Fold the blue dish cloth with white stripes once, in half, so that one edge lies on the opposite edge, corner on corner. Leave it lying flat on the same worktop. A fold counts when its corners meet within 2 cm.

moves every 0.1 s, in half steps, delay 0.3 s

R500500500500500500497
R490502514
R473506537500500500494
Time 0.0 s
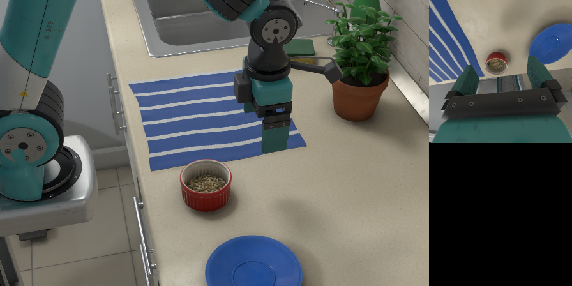C540 R523661455500600500522500403094e463561445

R456508562
R443510576500500500495
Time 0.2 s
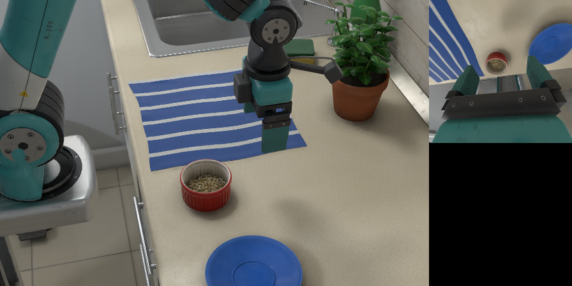C540 R522661456500600500522500403091e463561446

R437512584
R435514588500500500494
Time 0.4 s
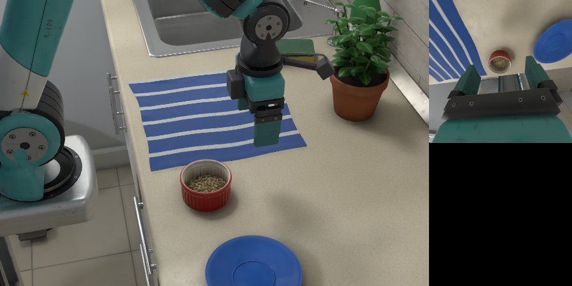C540 R518662462500600500522500403087e461561447

R437514588
R435514588502498500494
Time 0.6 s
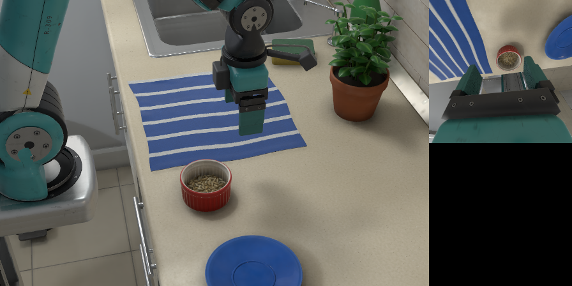C540 R511663471500600500522500403082e458560450

R437516586
R437516588500500502494
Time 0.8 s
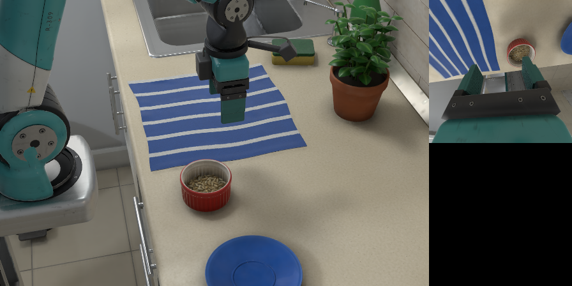C540 R504665480500600499522499403076e456560453

R437518588500500502500
R435520590502500500493
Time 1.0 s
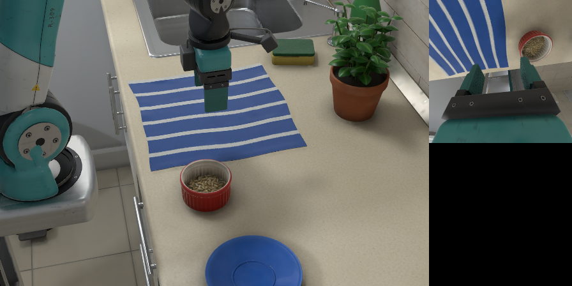C540 R498666488501600500523500403070e454560456

R437520588502500500500
R437522586500498500492
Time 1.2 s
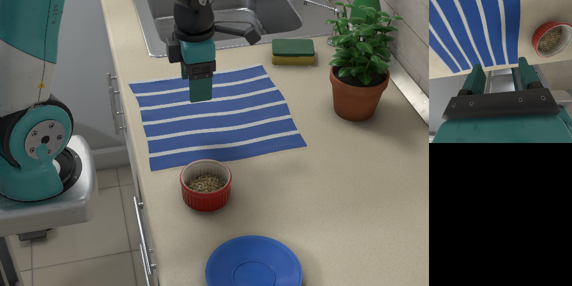C540 R491668497500600499523499403064e454561460

R437524588
R437526586502500500490
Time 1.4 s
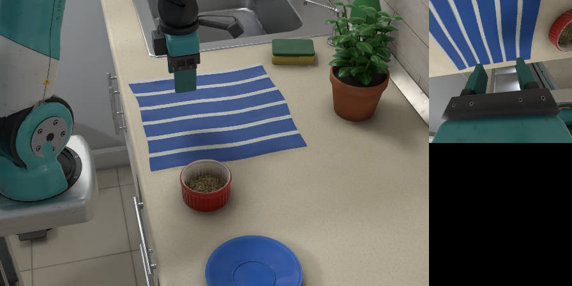C540 R485670506500600500523500403057e453562465

R437528586502500502500
R437532586502500502488
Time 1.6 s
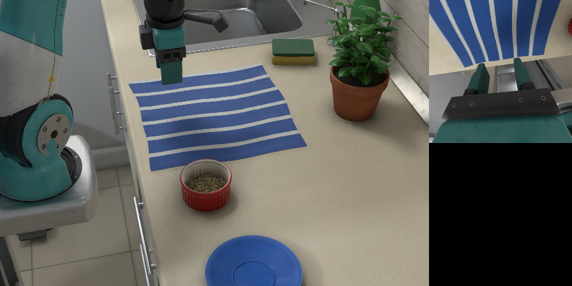C540 R478673515501600499524499403049e452564472

R441538582
R445542576500498500500
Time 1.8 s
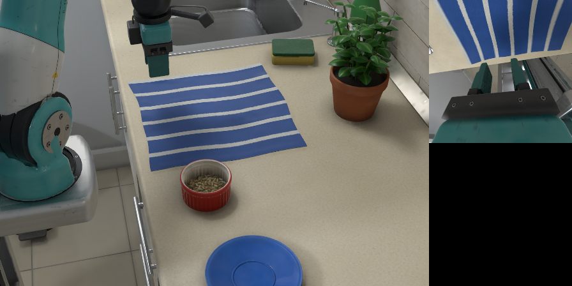C540 R471676524500600500523499403039e450566478

R454544566
R464540549
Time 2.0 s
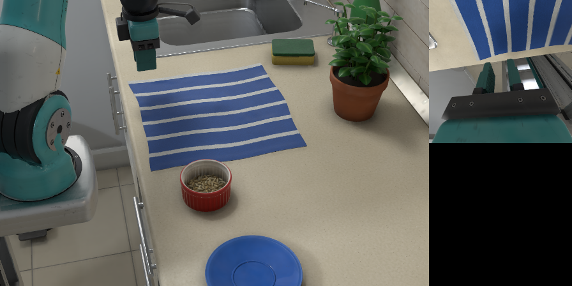C540 R465679533500600500523500403027e449570485

R479528529
R492512514
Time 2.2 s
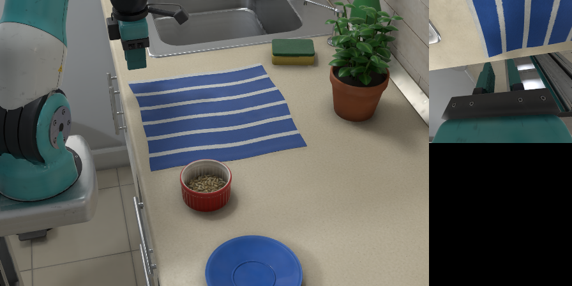C540 R460684540500600499524499403027e447574492

hold
hold
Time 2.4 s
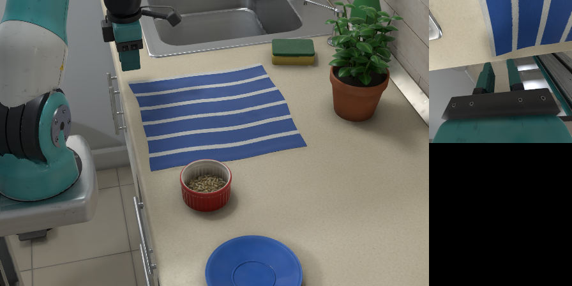C540 R457687543500600499524499403027e446577496

hold
hold
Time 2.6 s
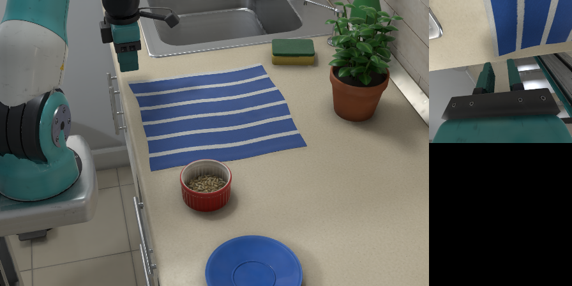C540 R457688544500600500524500403027e446577496

R500514494500506500500
R498528490500512500500
R498540488500516500500
R498542492500516500500
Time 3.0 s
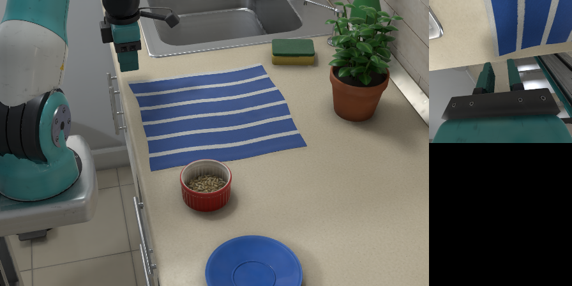C540 R457688544500600500524500403027e446577496

R498538496500512500500
R498532496
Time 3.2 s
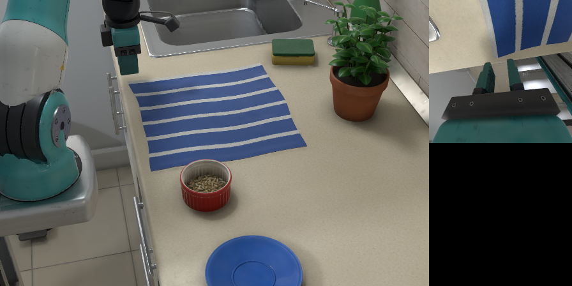C540 R457691542500600500519500402027e447579498

R500524498
R500518498
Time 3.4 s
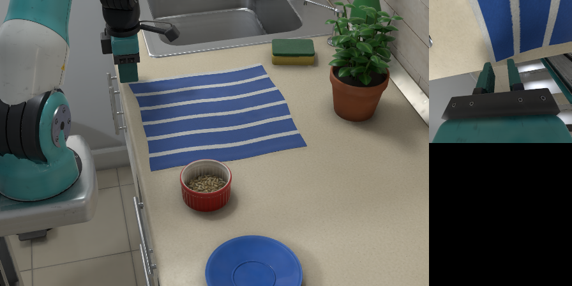C540 R457696542500600499513499401027e447581500

R500510500
hold
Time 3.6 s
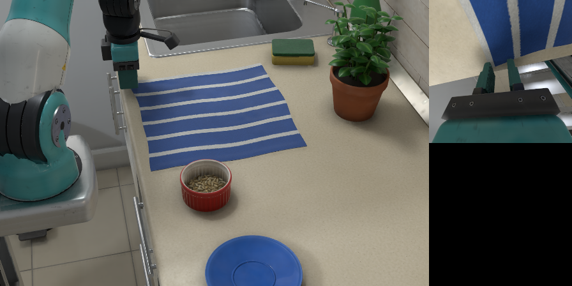C540 R457699541500600499512499401027e448583502

R500504500500500500497
R500504500500500500496
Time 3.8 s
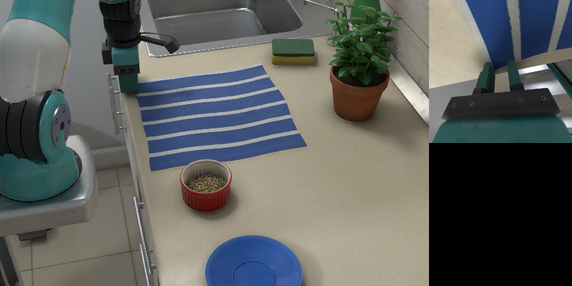C540 R457700541500600500512500401027e448583502

R500504500500500500508
hold
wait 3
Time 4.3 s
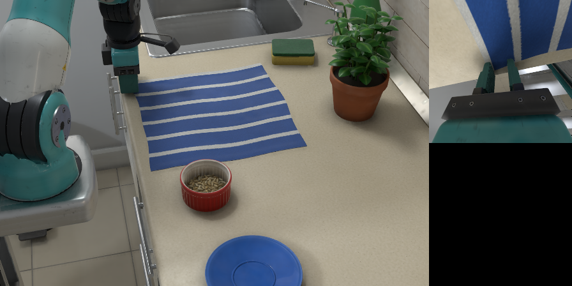C540 R457700541500600500512500401027e448583502

hold
R500504496500500502493
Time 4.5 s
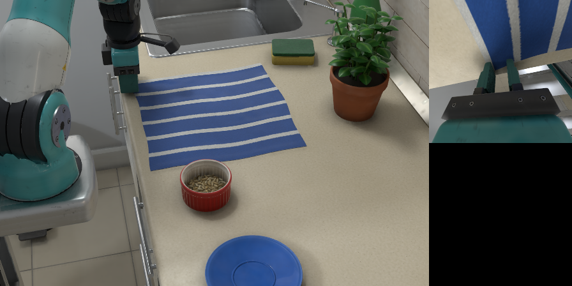C540 R457700542500600500512500401025e448583502

R500506492500500502490
R500506490500500500490
R500506492500500500492
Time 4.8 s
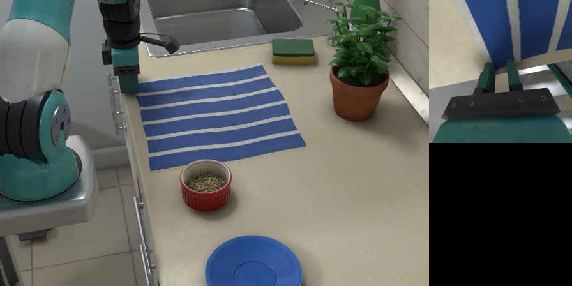C540 R457700541500600500512500401024e448583502

R500506490
R500506490498500500495
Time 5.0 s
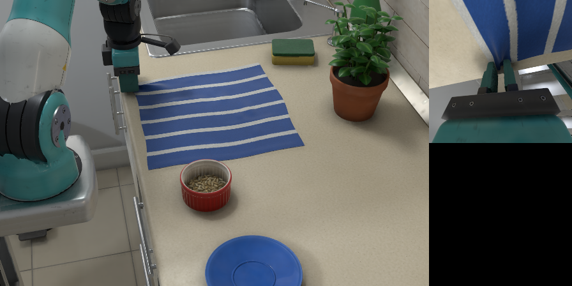C540 R457700541500600500512500401014e448583502

R500506490
R500506492
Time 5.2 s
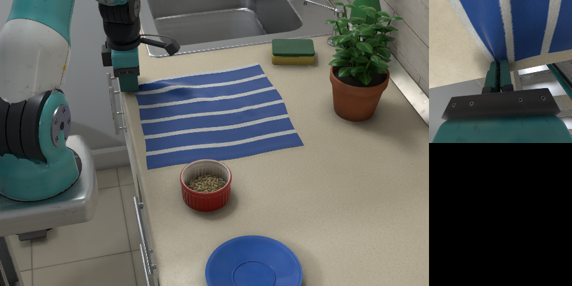C540 R457700540500600501512501401005e448583502

R500504492
R500502494
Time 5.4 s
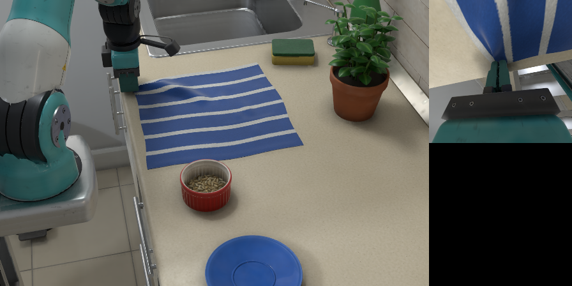C540 R457700539501600500512500401002e448582501

R500494494
R502484492
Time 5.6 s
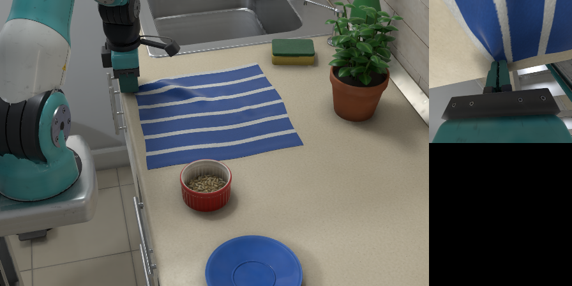C540 R457700539501600500512500401002e448582501

R502472490
R502470488
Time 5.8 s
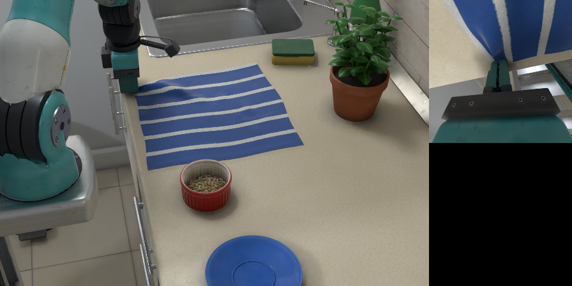C540 R457700538500600500512500401002e448582501

R500480492
hold
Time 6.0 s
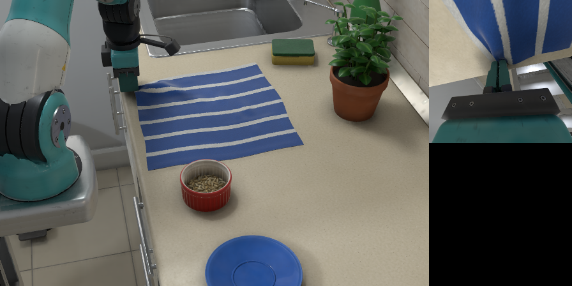C540 R457697537500600500512500401002e448580499

hold
hold
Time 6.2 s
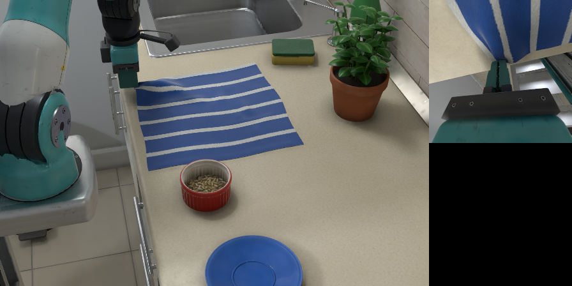C540 R457695536500600500512500401002e448578497

R504482492
R511462482
R517450471
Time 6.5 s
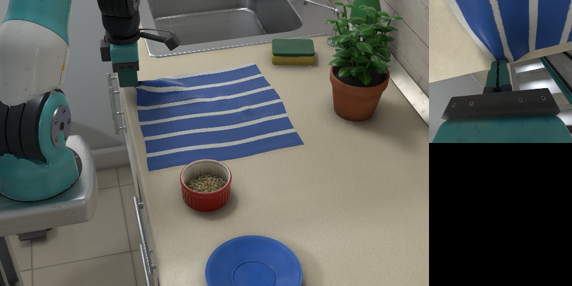C540 R457695536500600500512500401002e447578497

R519456463
R524462455
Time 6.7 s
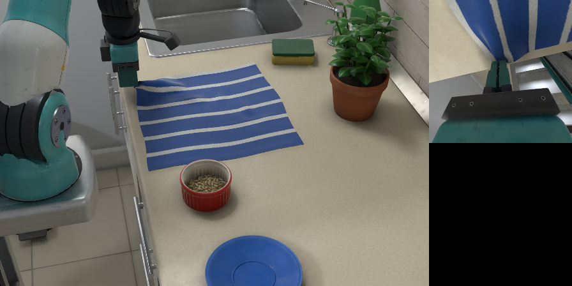C540 R458692535500600500512500401002e447575493

R524468449
R524476443
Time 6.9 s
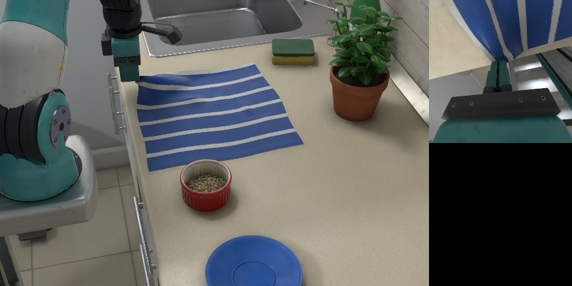C540 R460687532500600500512500401002e448572488

R524482441
R520492447
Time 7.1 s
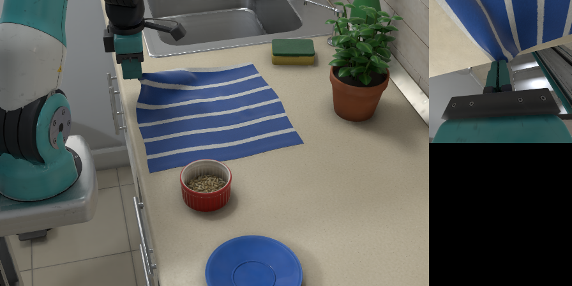C540 R462683527500600500512500401002e448569483

R516498453
R509500468
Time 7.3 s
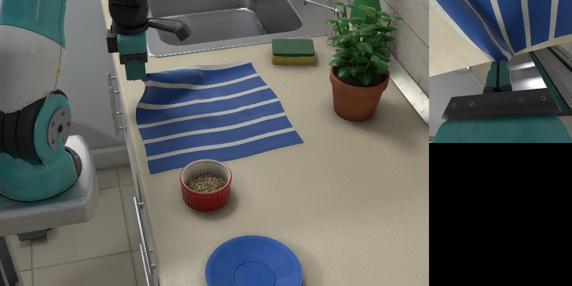C540 R465681521500600500512500401002e449566478

hold
R500500500
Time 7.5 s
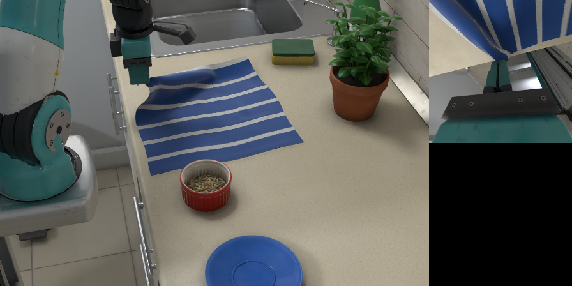C540 R467680516500600500512500401002e449565476

hold
hold
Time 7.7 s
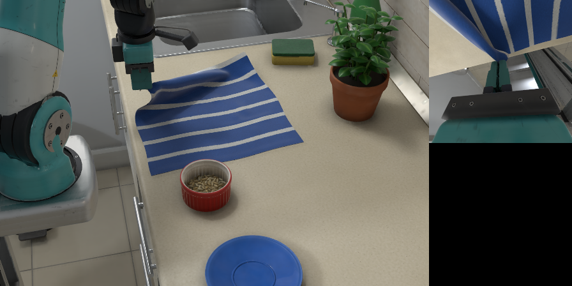C540 R468680513500600500512500401002e450565475

R501502478500496500500
R504504454500494500500
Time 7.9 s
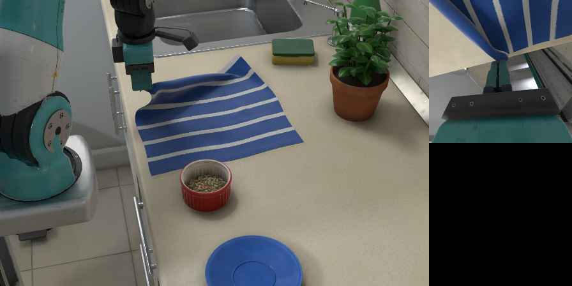C540 R468680513500600500512500401002e450565475

R504508438500492500500
R504514434500490502500
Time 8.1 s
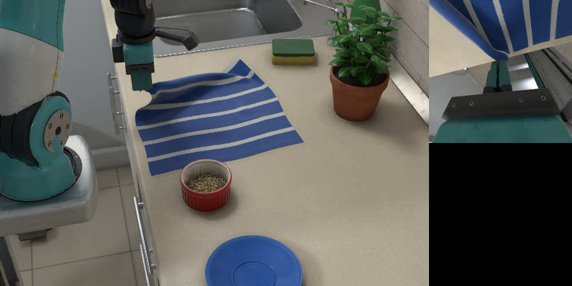C540 R468680513500600500512500401002e450564474

R504522430494488506500
R506528432488488510500
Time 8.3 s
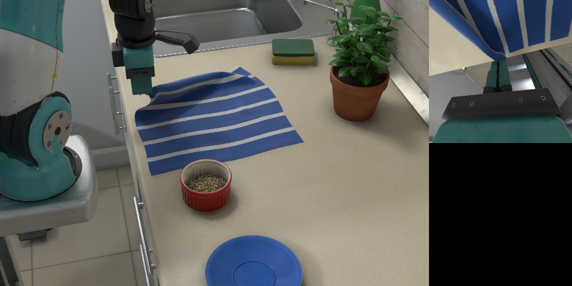C540 R468681507500600500515500401002e450563471

R506532436482490513500
R506534436479490517500
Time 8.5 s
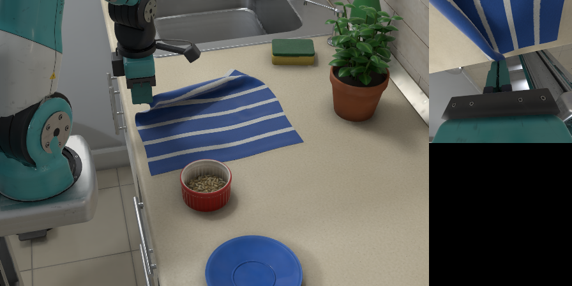C540 R469683500499600500519500402002e452563470

R508538442483490519500
R508542448485490518500
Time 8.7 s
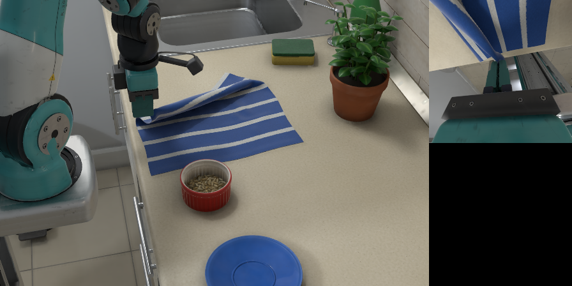C540 R469686493496600494523496403002e455565471

R507540462492492514500
R505532478496494508500
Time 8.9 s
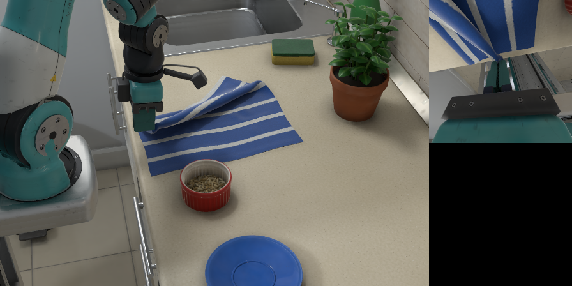C540 R470689487490599487527490404002e461567473

R504520488
R500506496500498500500
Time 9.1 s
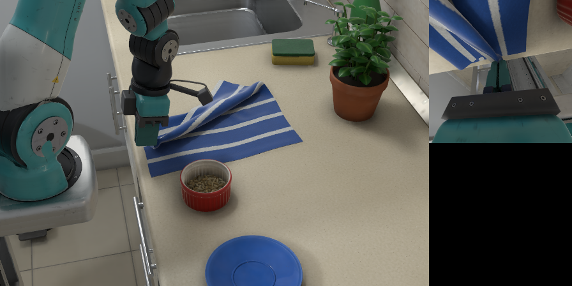C540 R471694482484597482531488406002e467571476

R500500500
hold
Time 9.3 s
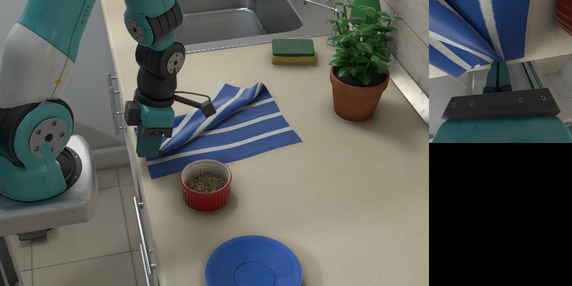C540 R471697480482596481533488406002e469573477

hold
hold
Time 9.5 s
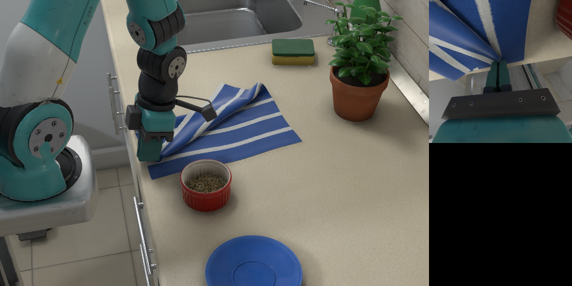C540 R471697480482597481533488406002e469573477

R500498500500500500513
R500498500500500500526
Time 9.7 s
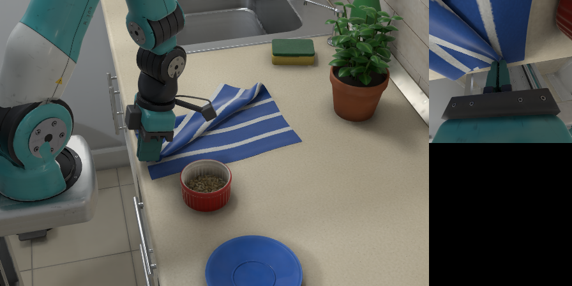C540 R471697480482597481533488406002e469573477

R500496500
R500492500500500500503
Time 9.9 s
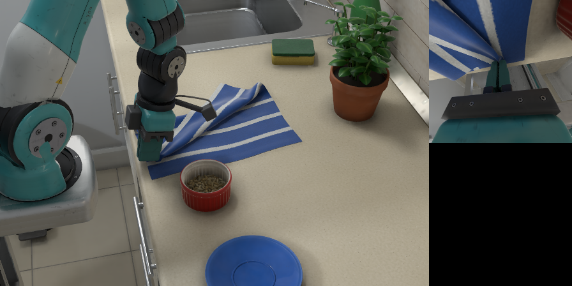C540 R471697480482597481533488406006e469573477

R500482500
R500474500
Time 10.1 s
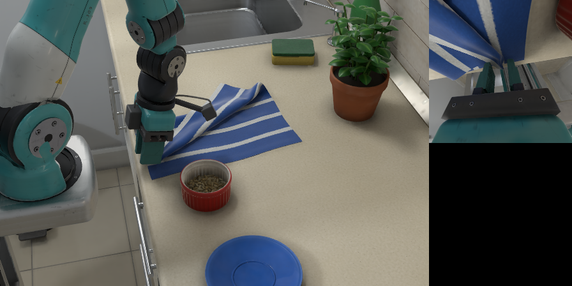C540 R471697480482597481533488406028e469572477

R506462508504500496500
R513456520510500490500
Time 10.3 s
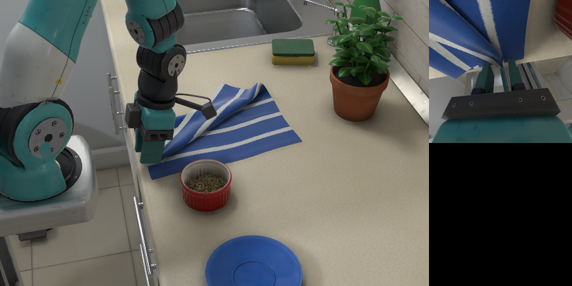C540 R471695480482597481533488406030e468571476

R521456535517500483500
R528462547521500479497
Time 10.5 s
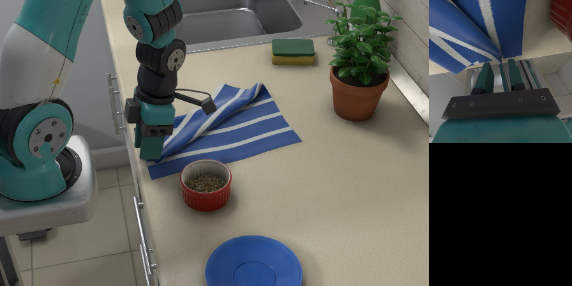C540 R472692480483597482533489406030e465569473

R536466559521500481500
R542470567517500485500
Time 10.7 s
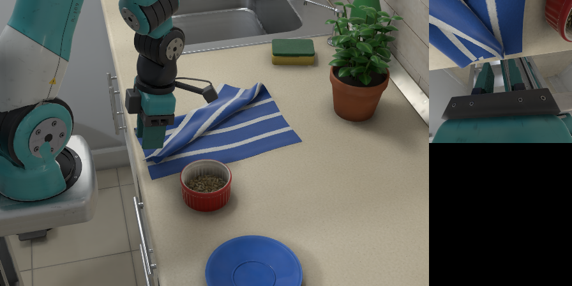C540 R474687484488599488533492406030e460565469

R547476576510500490500
R547482578
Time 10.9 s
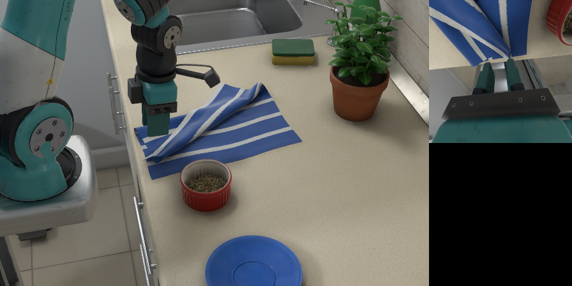C540 R477683489496600495532497405027e457563466

R551486582
R549490580500500500497
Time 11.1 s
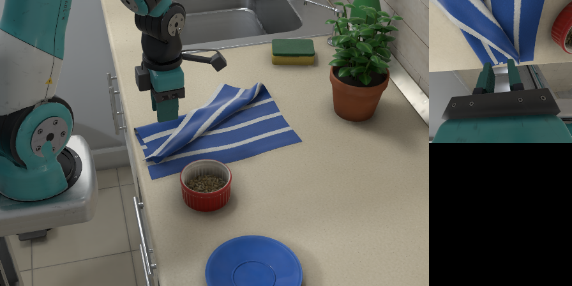C540 R482681497500600499532500405027e456563467

R549494582
R549498580
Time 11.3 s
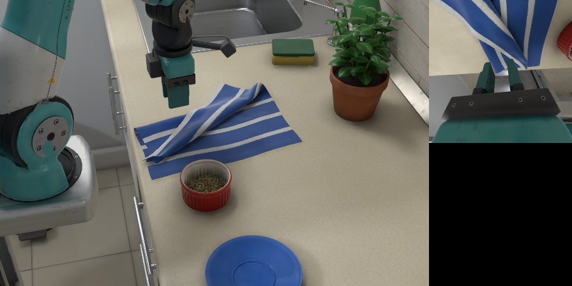C540 R487679505500600500532500405027e459565471

R551504580
R551510580
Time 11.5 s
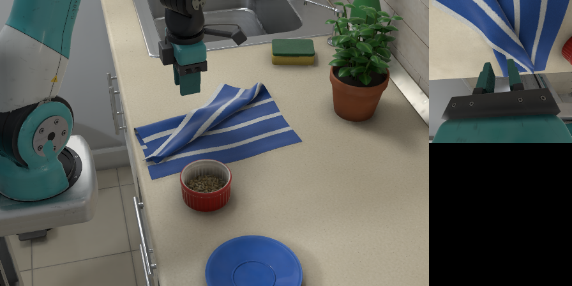C540 R492678514500600500532500405024e461568475

R547518578
R542522569
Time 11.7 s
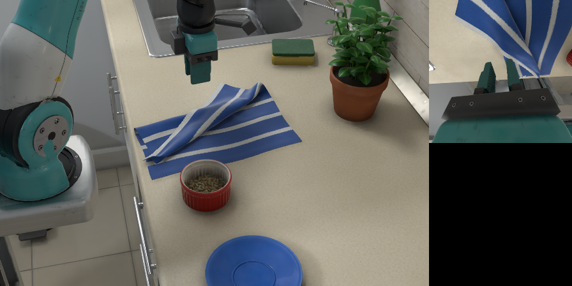C540 R497679522500600499532500405024e465572480

R534528557
R525526539
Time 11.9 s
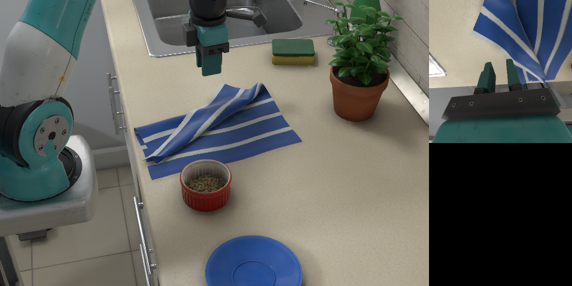C540 R502680530500600499532500405024e468577485

R513518520
hold
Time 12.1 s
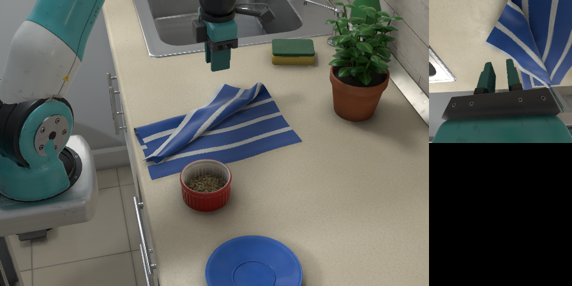C540 R506683536500600499532500405024e471582490

hold
hold
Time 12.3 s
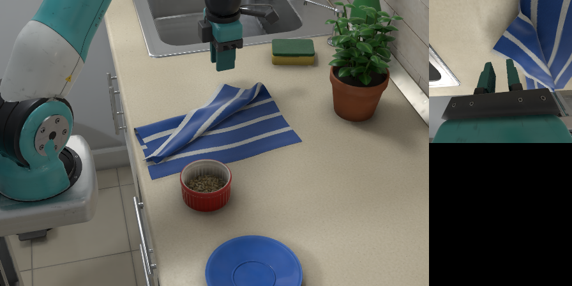C540 R508685539500600499532500405024e472584492

R500516500
R500534502
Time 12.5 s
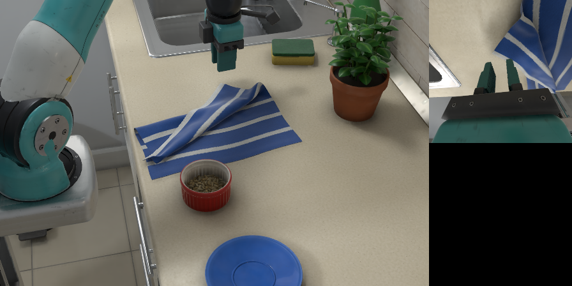C540 R508685539500600500532500405024e472584492

R500548502
R498550500
R498546500
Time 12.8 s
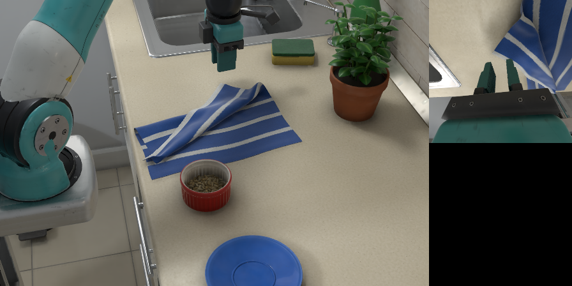C540 R508687539500600500532500405024e473586493

R498540500
R500528500
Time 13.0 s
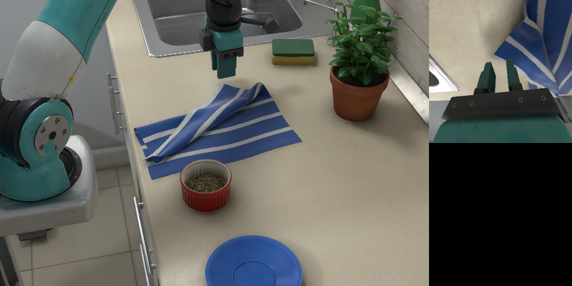C540 R508692539500600500532500405024e475589495

R502520500500500500492
R502512498
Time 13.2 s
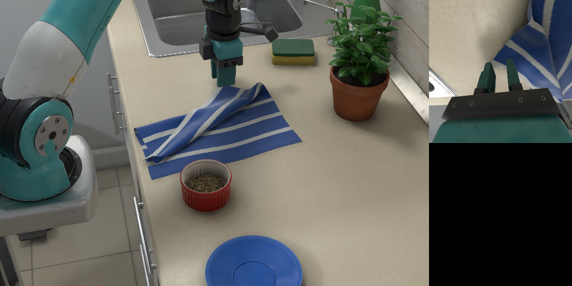C540 R507697539500600500532500405024e476591497

R502506494500500500494
R502506492
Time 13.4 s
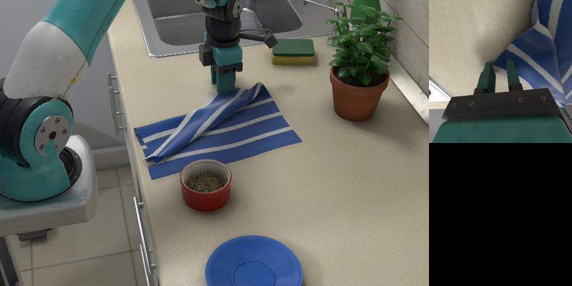C540 R507700539500600500532500405024e476592497

R500506492500500500497
R500506492
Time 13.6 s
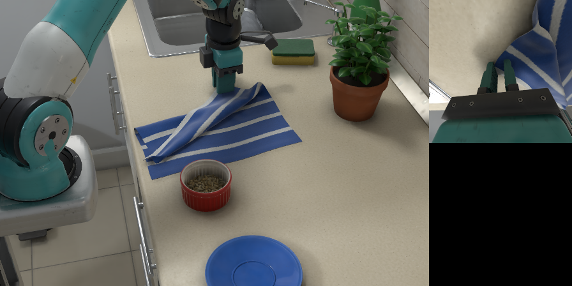C540 R508700539500600500532500405010e476592497

R500506492500500500495
R502506490
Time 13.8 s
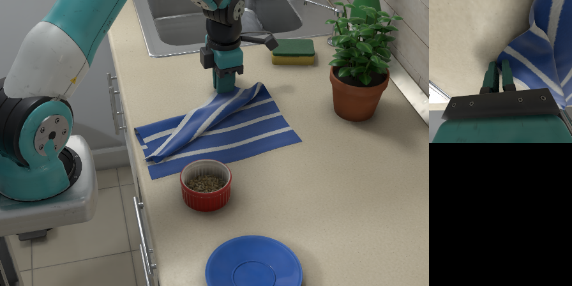C540 R508700539500600500532500405004e477592497

hold
R500504494
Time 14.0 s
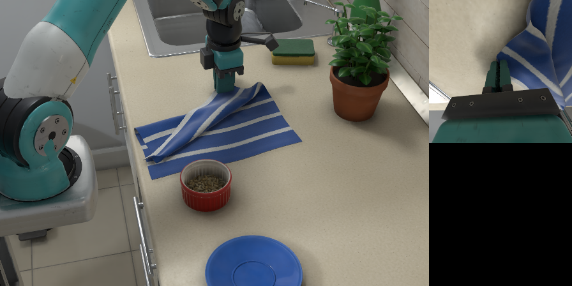C540 R508700538500600500532500405002e477592497

R500502496
R500494494
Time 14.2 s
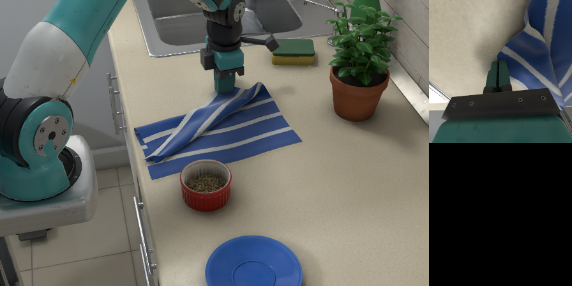C540 R508700537500600500532500405002e477592496

R502484492
R502474490
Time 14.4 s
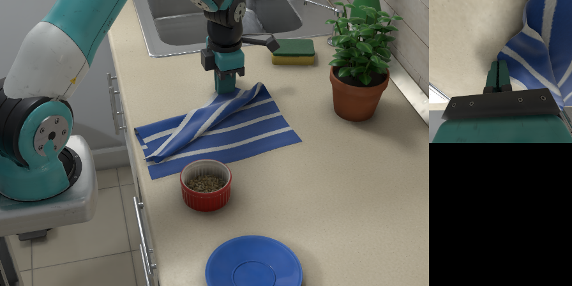C540 R508700537500600500532500405002e477591496

R504468488
R502478492
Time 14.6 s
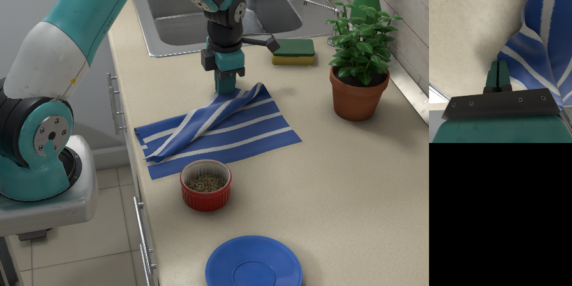C540 R508699536500600500532500405002e477590495

hold
hold
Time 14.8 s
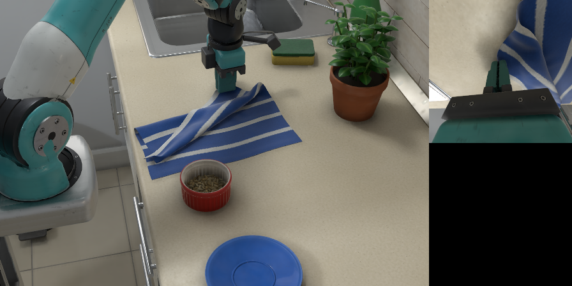C540 R509696535500600500532500405002e476588493

R508484490500492500500
R517466479500484500500
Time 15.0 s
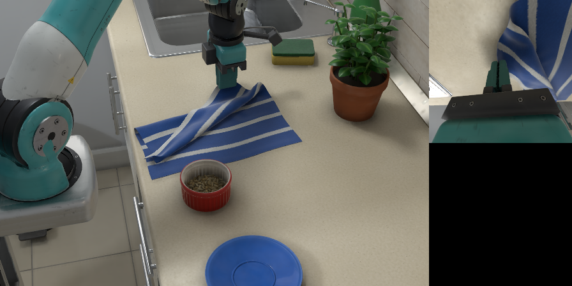C540 R509694535500600500532500405002e476588493

R527450467500478500500
R533448459500474500500
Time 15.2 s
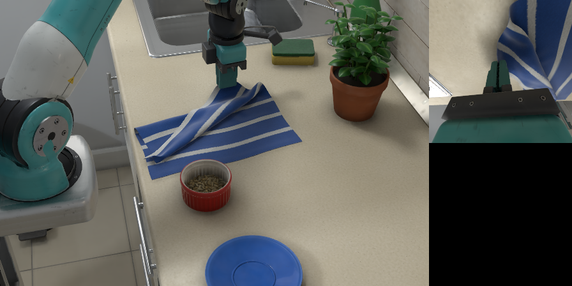C540 R509694535500600500533500405002e476587492

R540452451500470500500
R544460447498470500500
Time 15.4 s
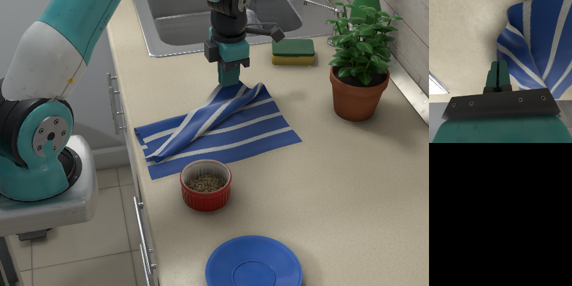C540 R511690532500600500539500408002e476584489

R546468446498472500500
R548474442500472500500
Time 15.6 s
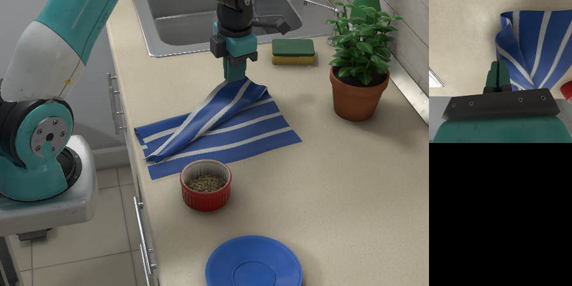C540 R515685527500600501548500412002e476581484

R550486440500470500500
R550498440500470500500
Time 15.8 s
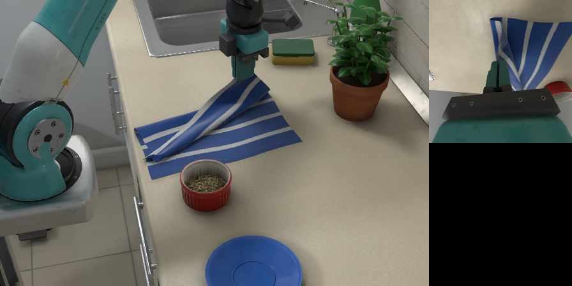C540 R520681522500600500557500418002e477579480

R546514440500472500500
R542528439500472500500
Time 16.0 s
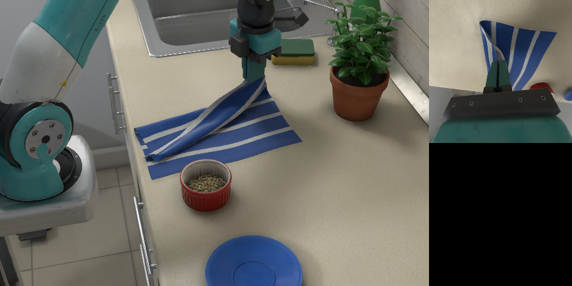C540 R525678516500600500565500424002e479578477

R534544445500472500500
R528554453498472498500
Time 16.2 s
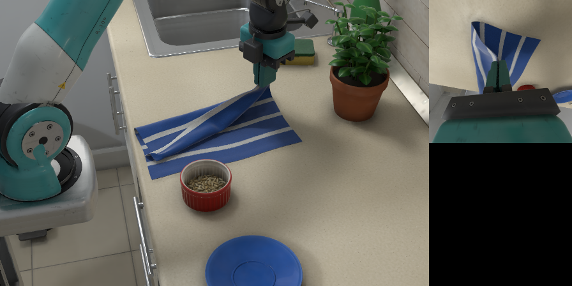C540 R530679510500600500573500431002e482579474

R521562463500472498500
R515562473500474500500
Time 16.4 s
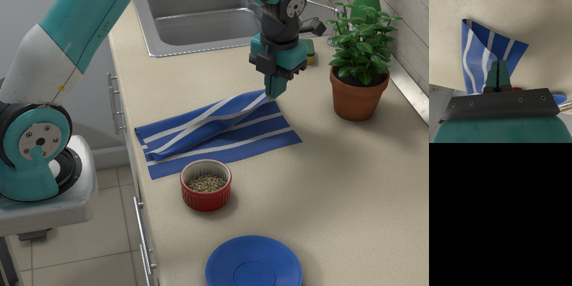C540 R534682504499600500579501439002e486581472

R511554482500480500500
R504538490500486498500
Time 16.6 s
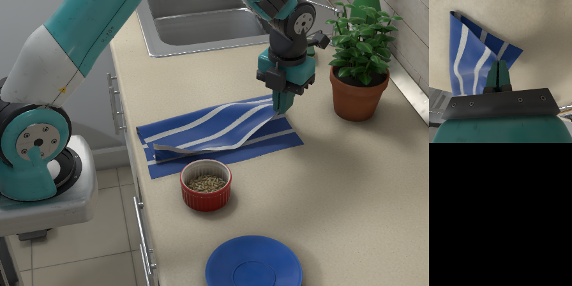C540 R537688499500600500585500447002e490584472

R502522496500492498500
hold
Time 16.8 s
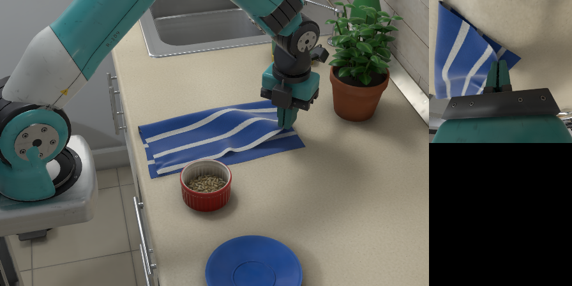C540 R538694496499600500589501455002e493587472

hold
hold
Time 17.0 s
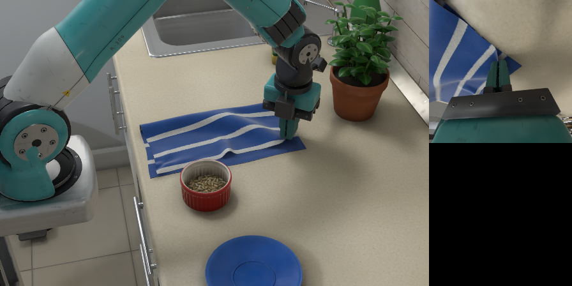C540 R539698496500600500591500459002e494589472

R496480502
R494462506500502500500
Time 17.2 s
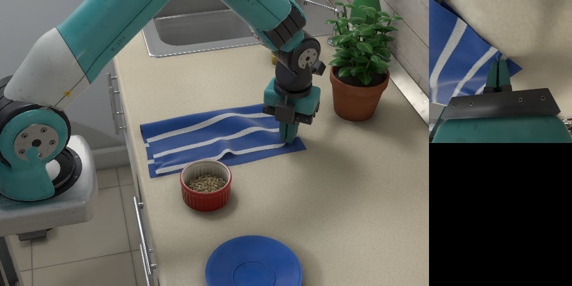C540 R539698496500600500591500460002e494589472

R490446506500504500500
R492446504500504502500
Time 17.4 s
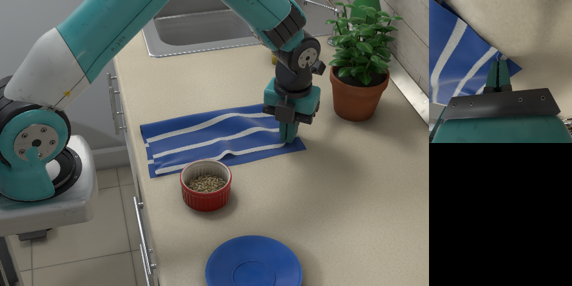C540 R539697496500600500591500459002e493588472

R494452494500504502500
R500470486500506500500
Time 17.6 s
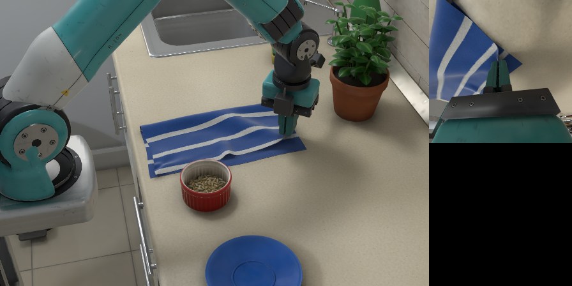C540 R538692497501600500591500458002e491585471

R507502480500506500500
R513534480
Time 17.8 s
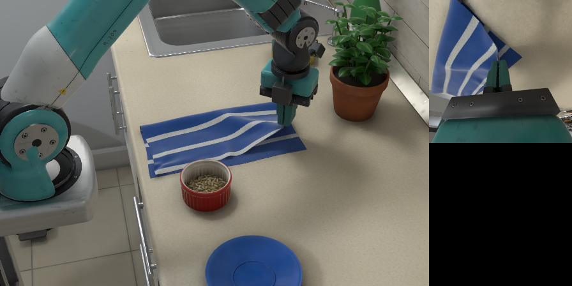C540 R537687496500600500590500457002e488582470

R515554482500502500500
R513554484500504500500
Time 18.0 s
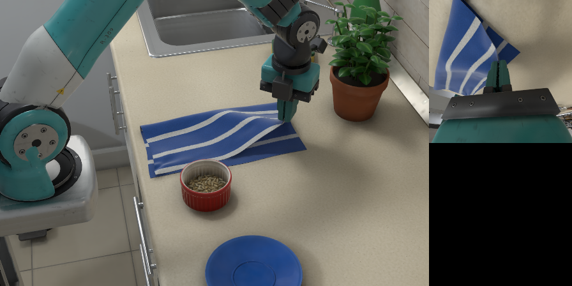C540 R537686494500600500589500455002e488581468

R506544492
R500532500500504500500
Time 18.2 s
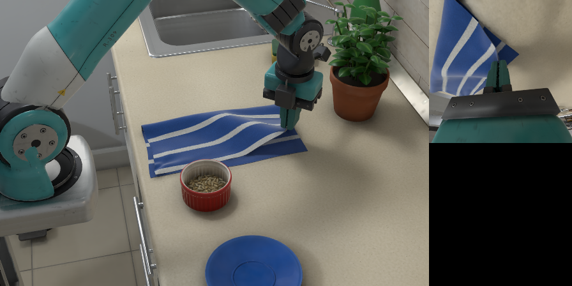C540 R539691492500600500589500454002e491584469

R496516504
hold
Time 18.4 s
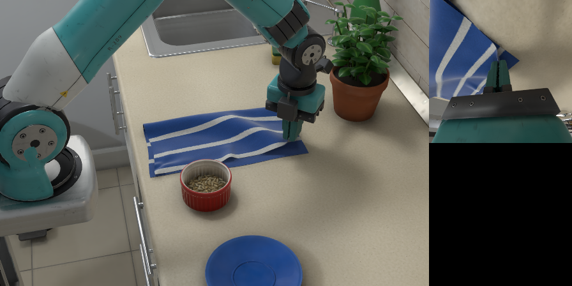C540 R540696491499600500588501453002e494587469

R500500500
hold
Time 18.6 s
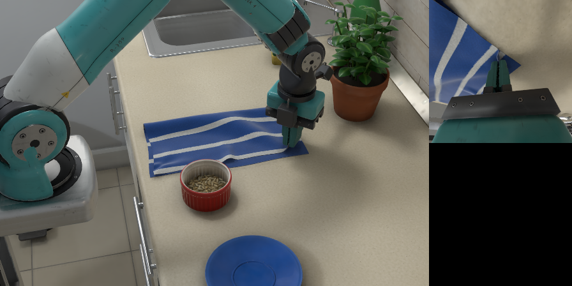C540 R540698492500600500588500452002e495588470

R500500500500500500513
R500498500
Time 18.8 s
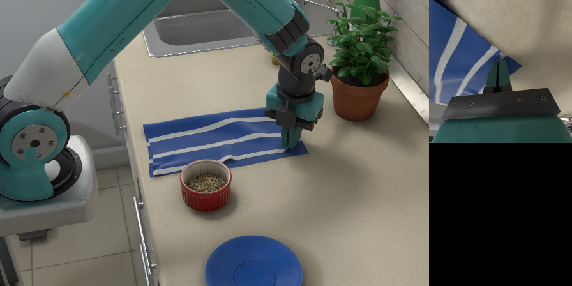C540 R540698492500600500588500452002e495588470

R500496500500500500522
R500494500
R498490502
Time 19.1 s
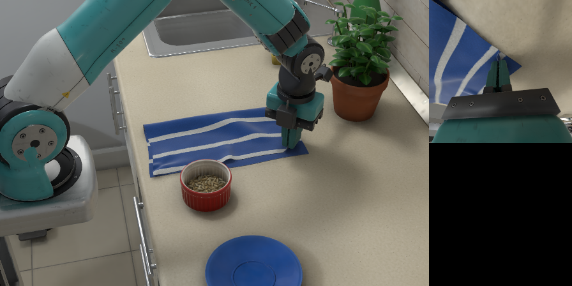C540 R540698492500600500588500452015e495588470

R494482504
R490476506500500500488
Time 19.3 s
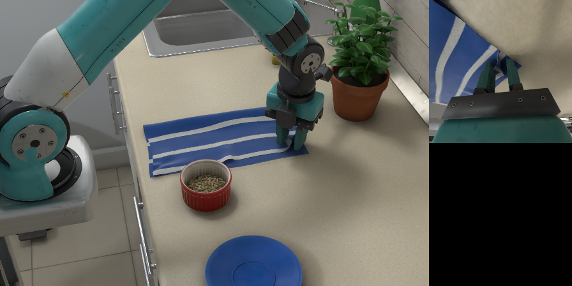C540 R540698492500600500588500452028e495588470

R484484507
R480494511
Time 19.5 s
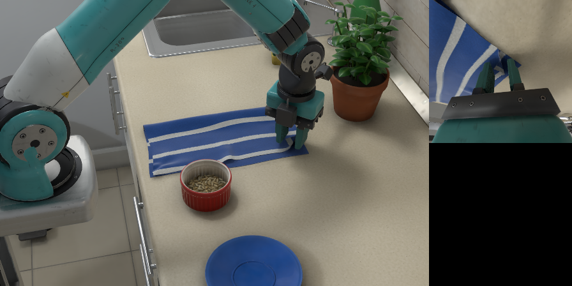C540 R539697492500600500588500452028e494587469

R484500509
hold
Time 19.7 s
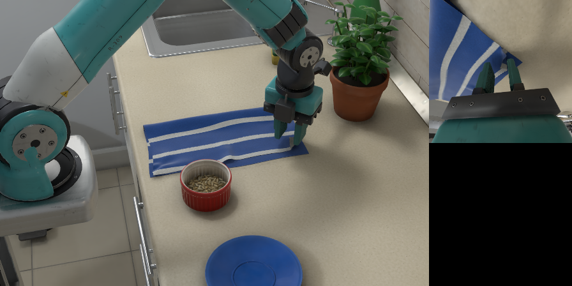C540 R538694492500600500588500452016e492585469

hold
hold
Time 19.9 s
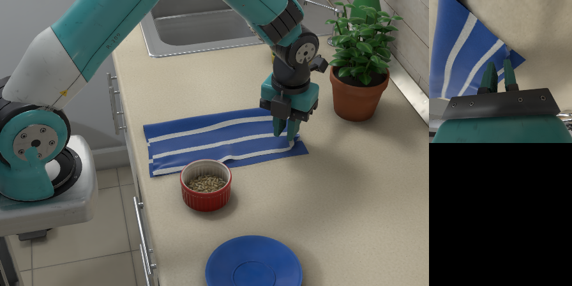C540 R536694494500600500588500452016e491584470

hold
hold
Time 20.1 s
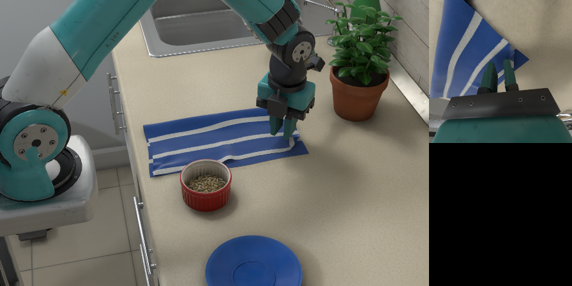C540 R536694494500600500588500452016e491584470

R502510500500500500484
R502520498
R506524496
R510522492
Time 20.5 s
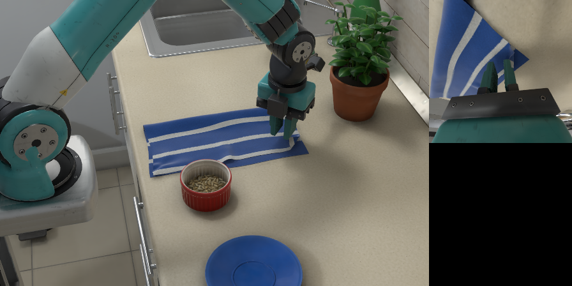C540 R536695494500600500588500452004e491585470

R516514491
R520506489
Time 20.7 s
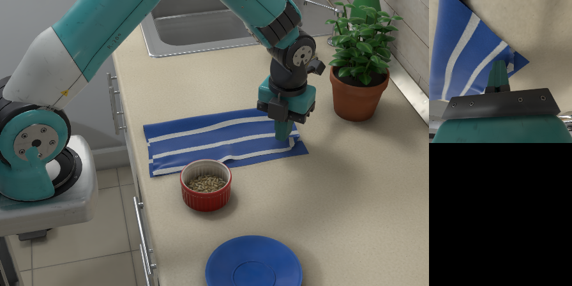C540 R536697493500600500588500452000e493586471

R522502489
R520502489
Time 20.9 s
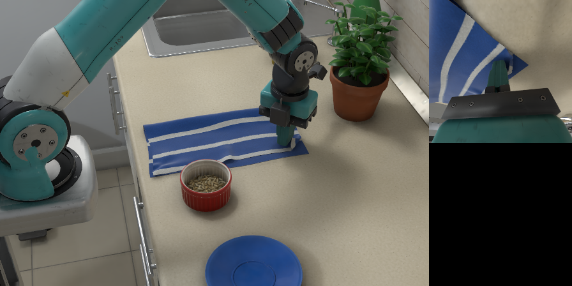C540 R538699493500600500588500452000e494588470

R518502491
R516502491
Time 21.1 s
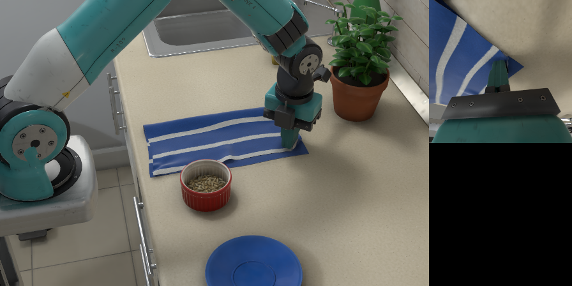C540 R540699491500600500588500452000e495589470

R510504492
R506506496
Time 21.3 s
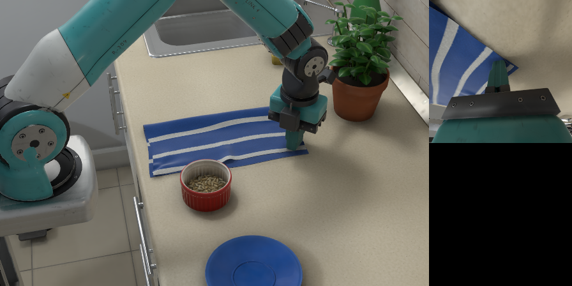C540 R542699490500600500588500452000e496590469

hold
hold
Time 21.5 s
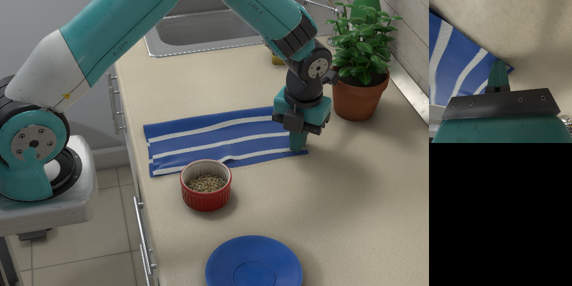C540 R543700489500600500588500452000e497590468

R500490500
R498474500498500500517
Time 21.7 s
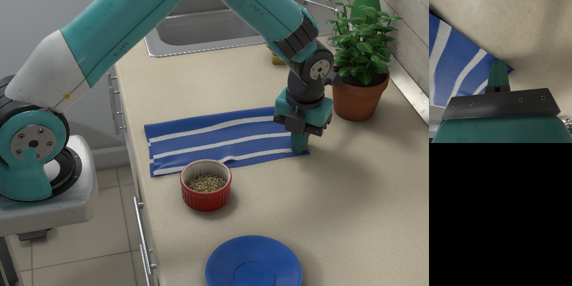C540 R544700489500600500588500452000e497590468

R490454504
R482440507500500500526
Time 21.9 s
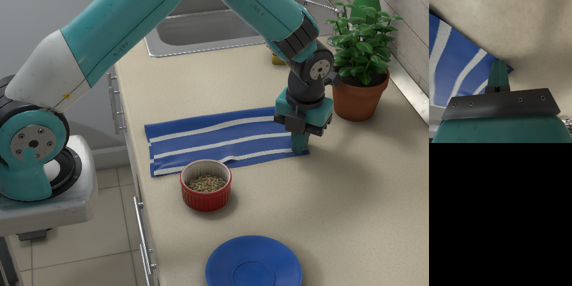C540 R544699489500600500588500452000e497590468

R468428509
R456424508500500500515
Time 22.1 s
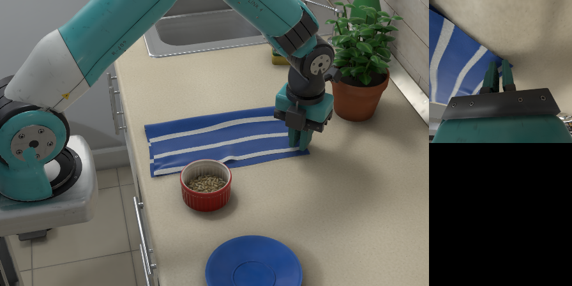C540 R543695490500600500588500452017e495587468

R444422510
R440426512500500500512
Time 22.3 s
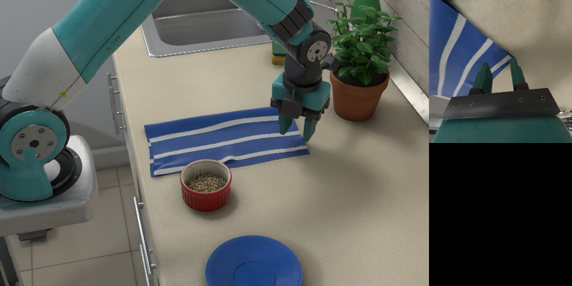C540 R540688490500600500587500452036e490582467

R436430512
R440438510500500500507
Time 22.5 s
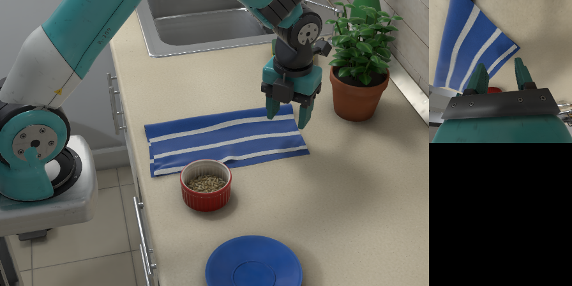C540 R534680491500600500588500452051e484576466

R448450508
R458462507
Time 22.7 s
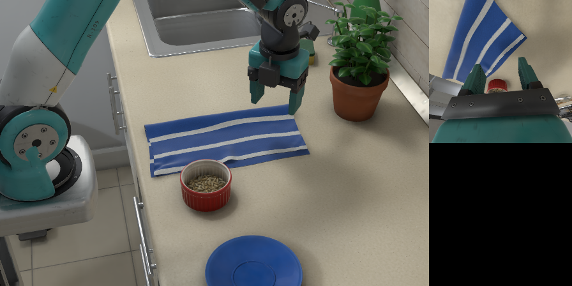C540 R528672493501600500588500452063e476571464

R476478503
hold
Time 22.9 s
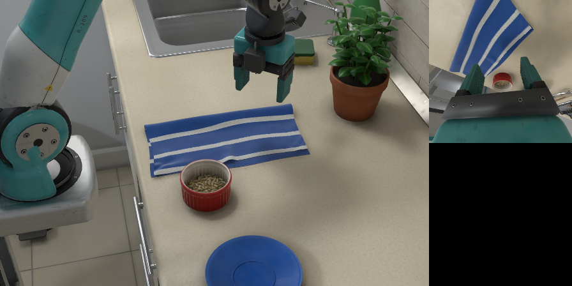C540 R522667493501600500588499452070e470567462

R500500500
hold
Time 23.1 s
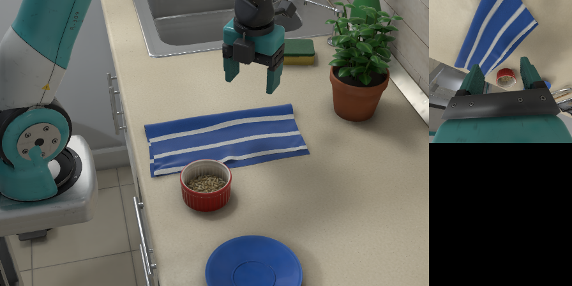C540 R519664494501600500588499452070e467565461

hold
hold
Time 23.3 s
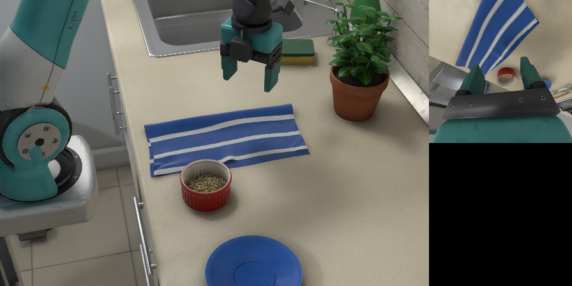C540 R519664494501600500588500452070e467565461

hold
hold
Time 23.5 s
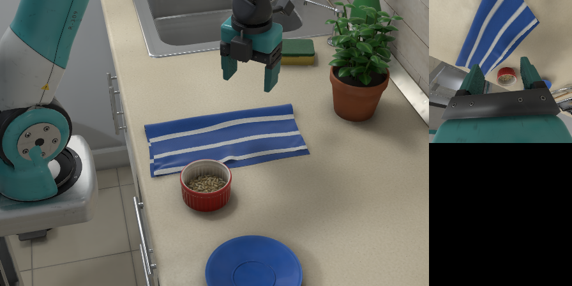C540 R519664494500600500588500452070e467565461

hold
hold
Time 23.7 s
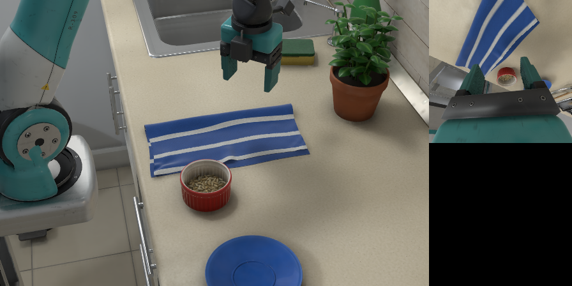C540 R519664494500600500588500452070e467566461

hold
hold
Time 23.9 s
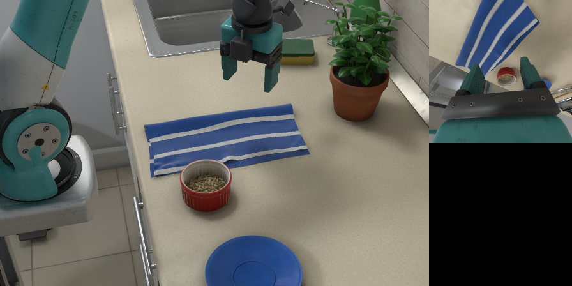C540 R519664494500600500588500452070e467566461

done
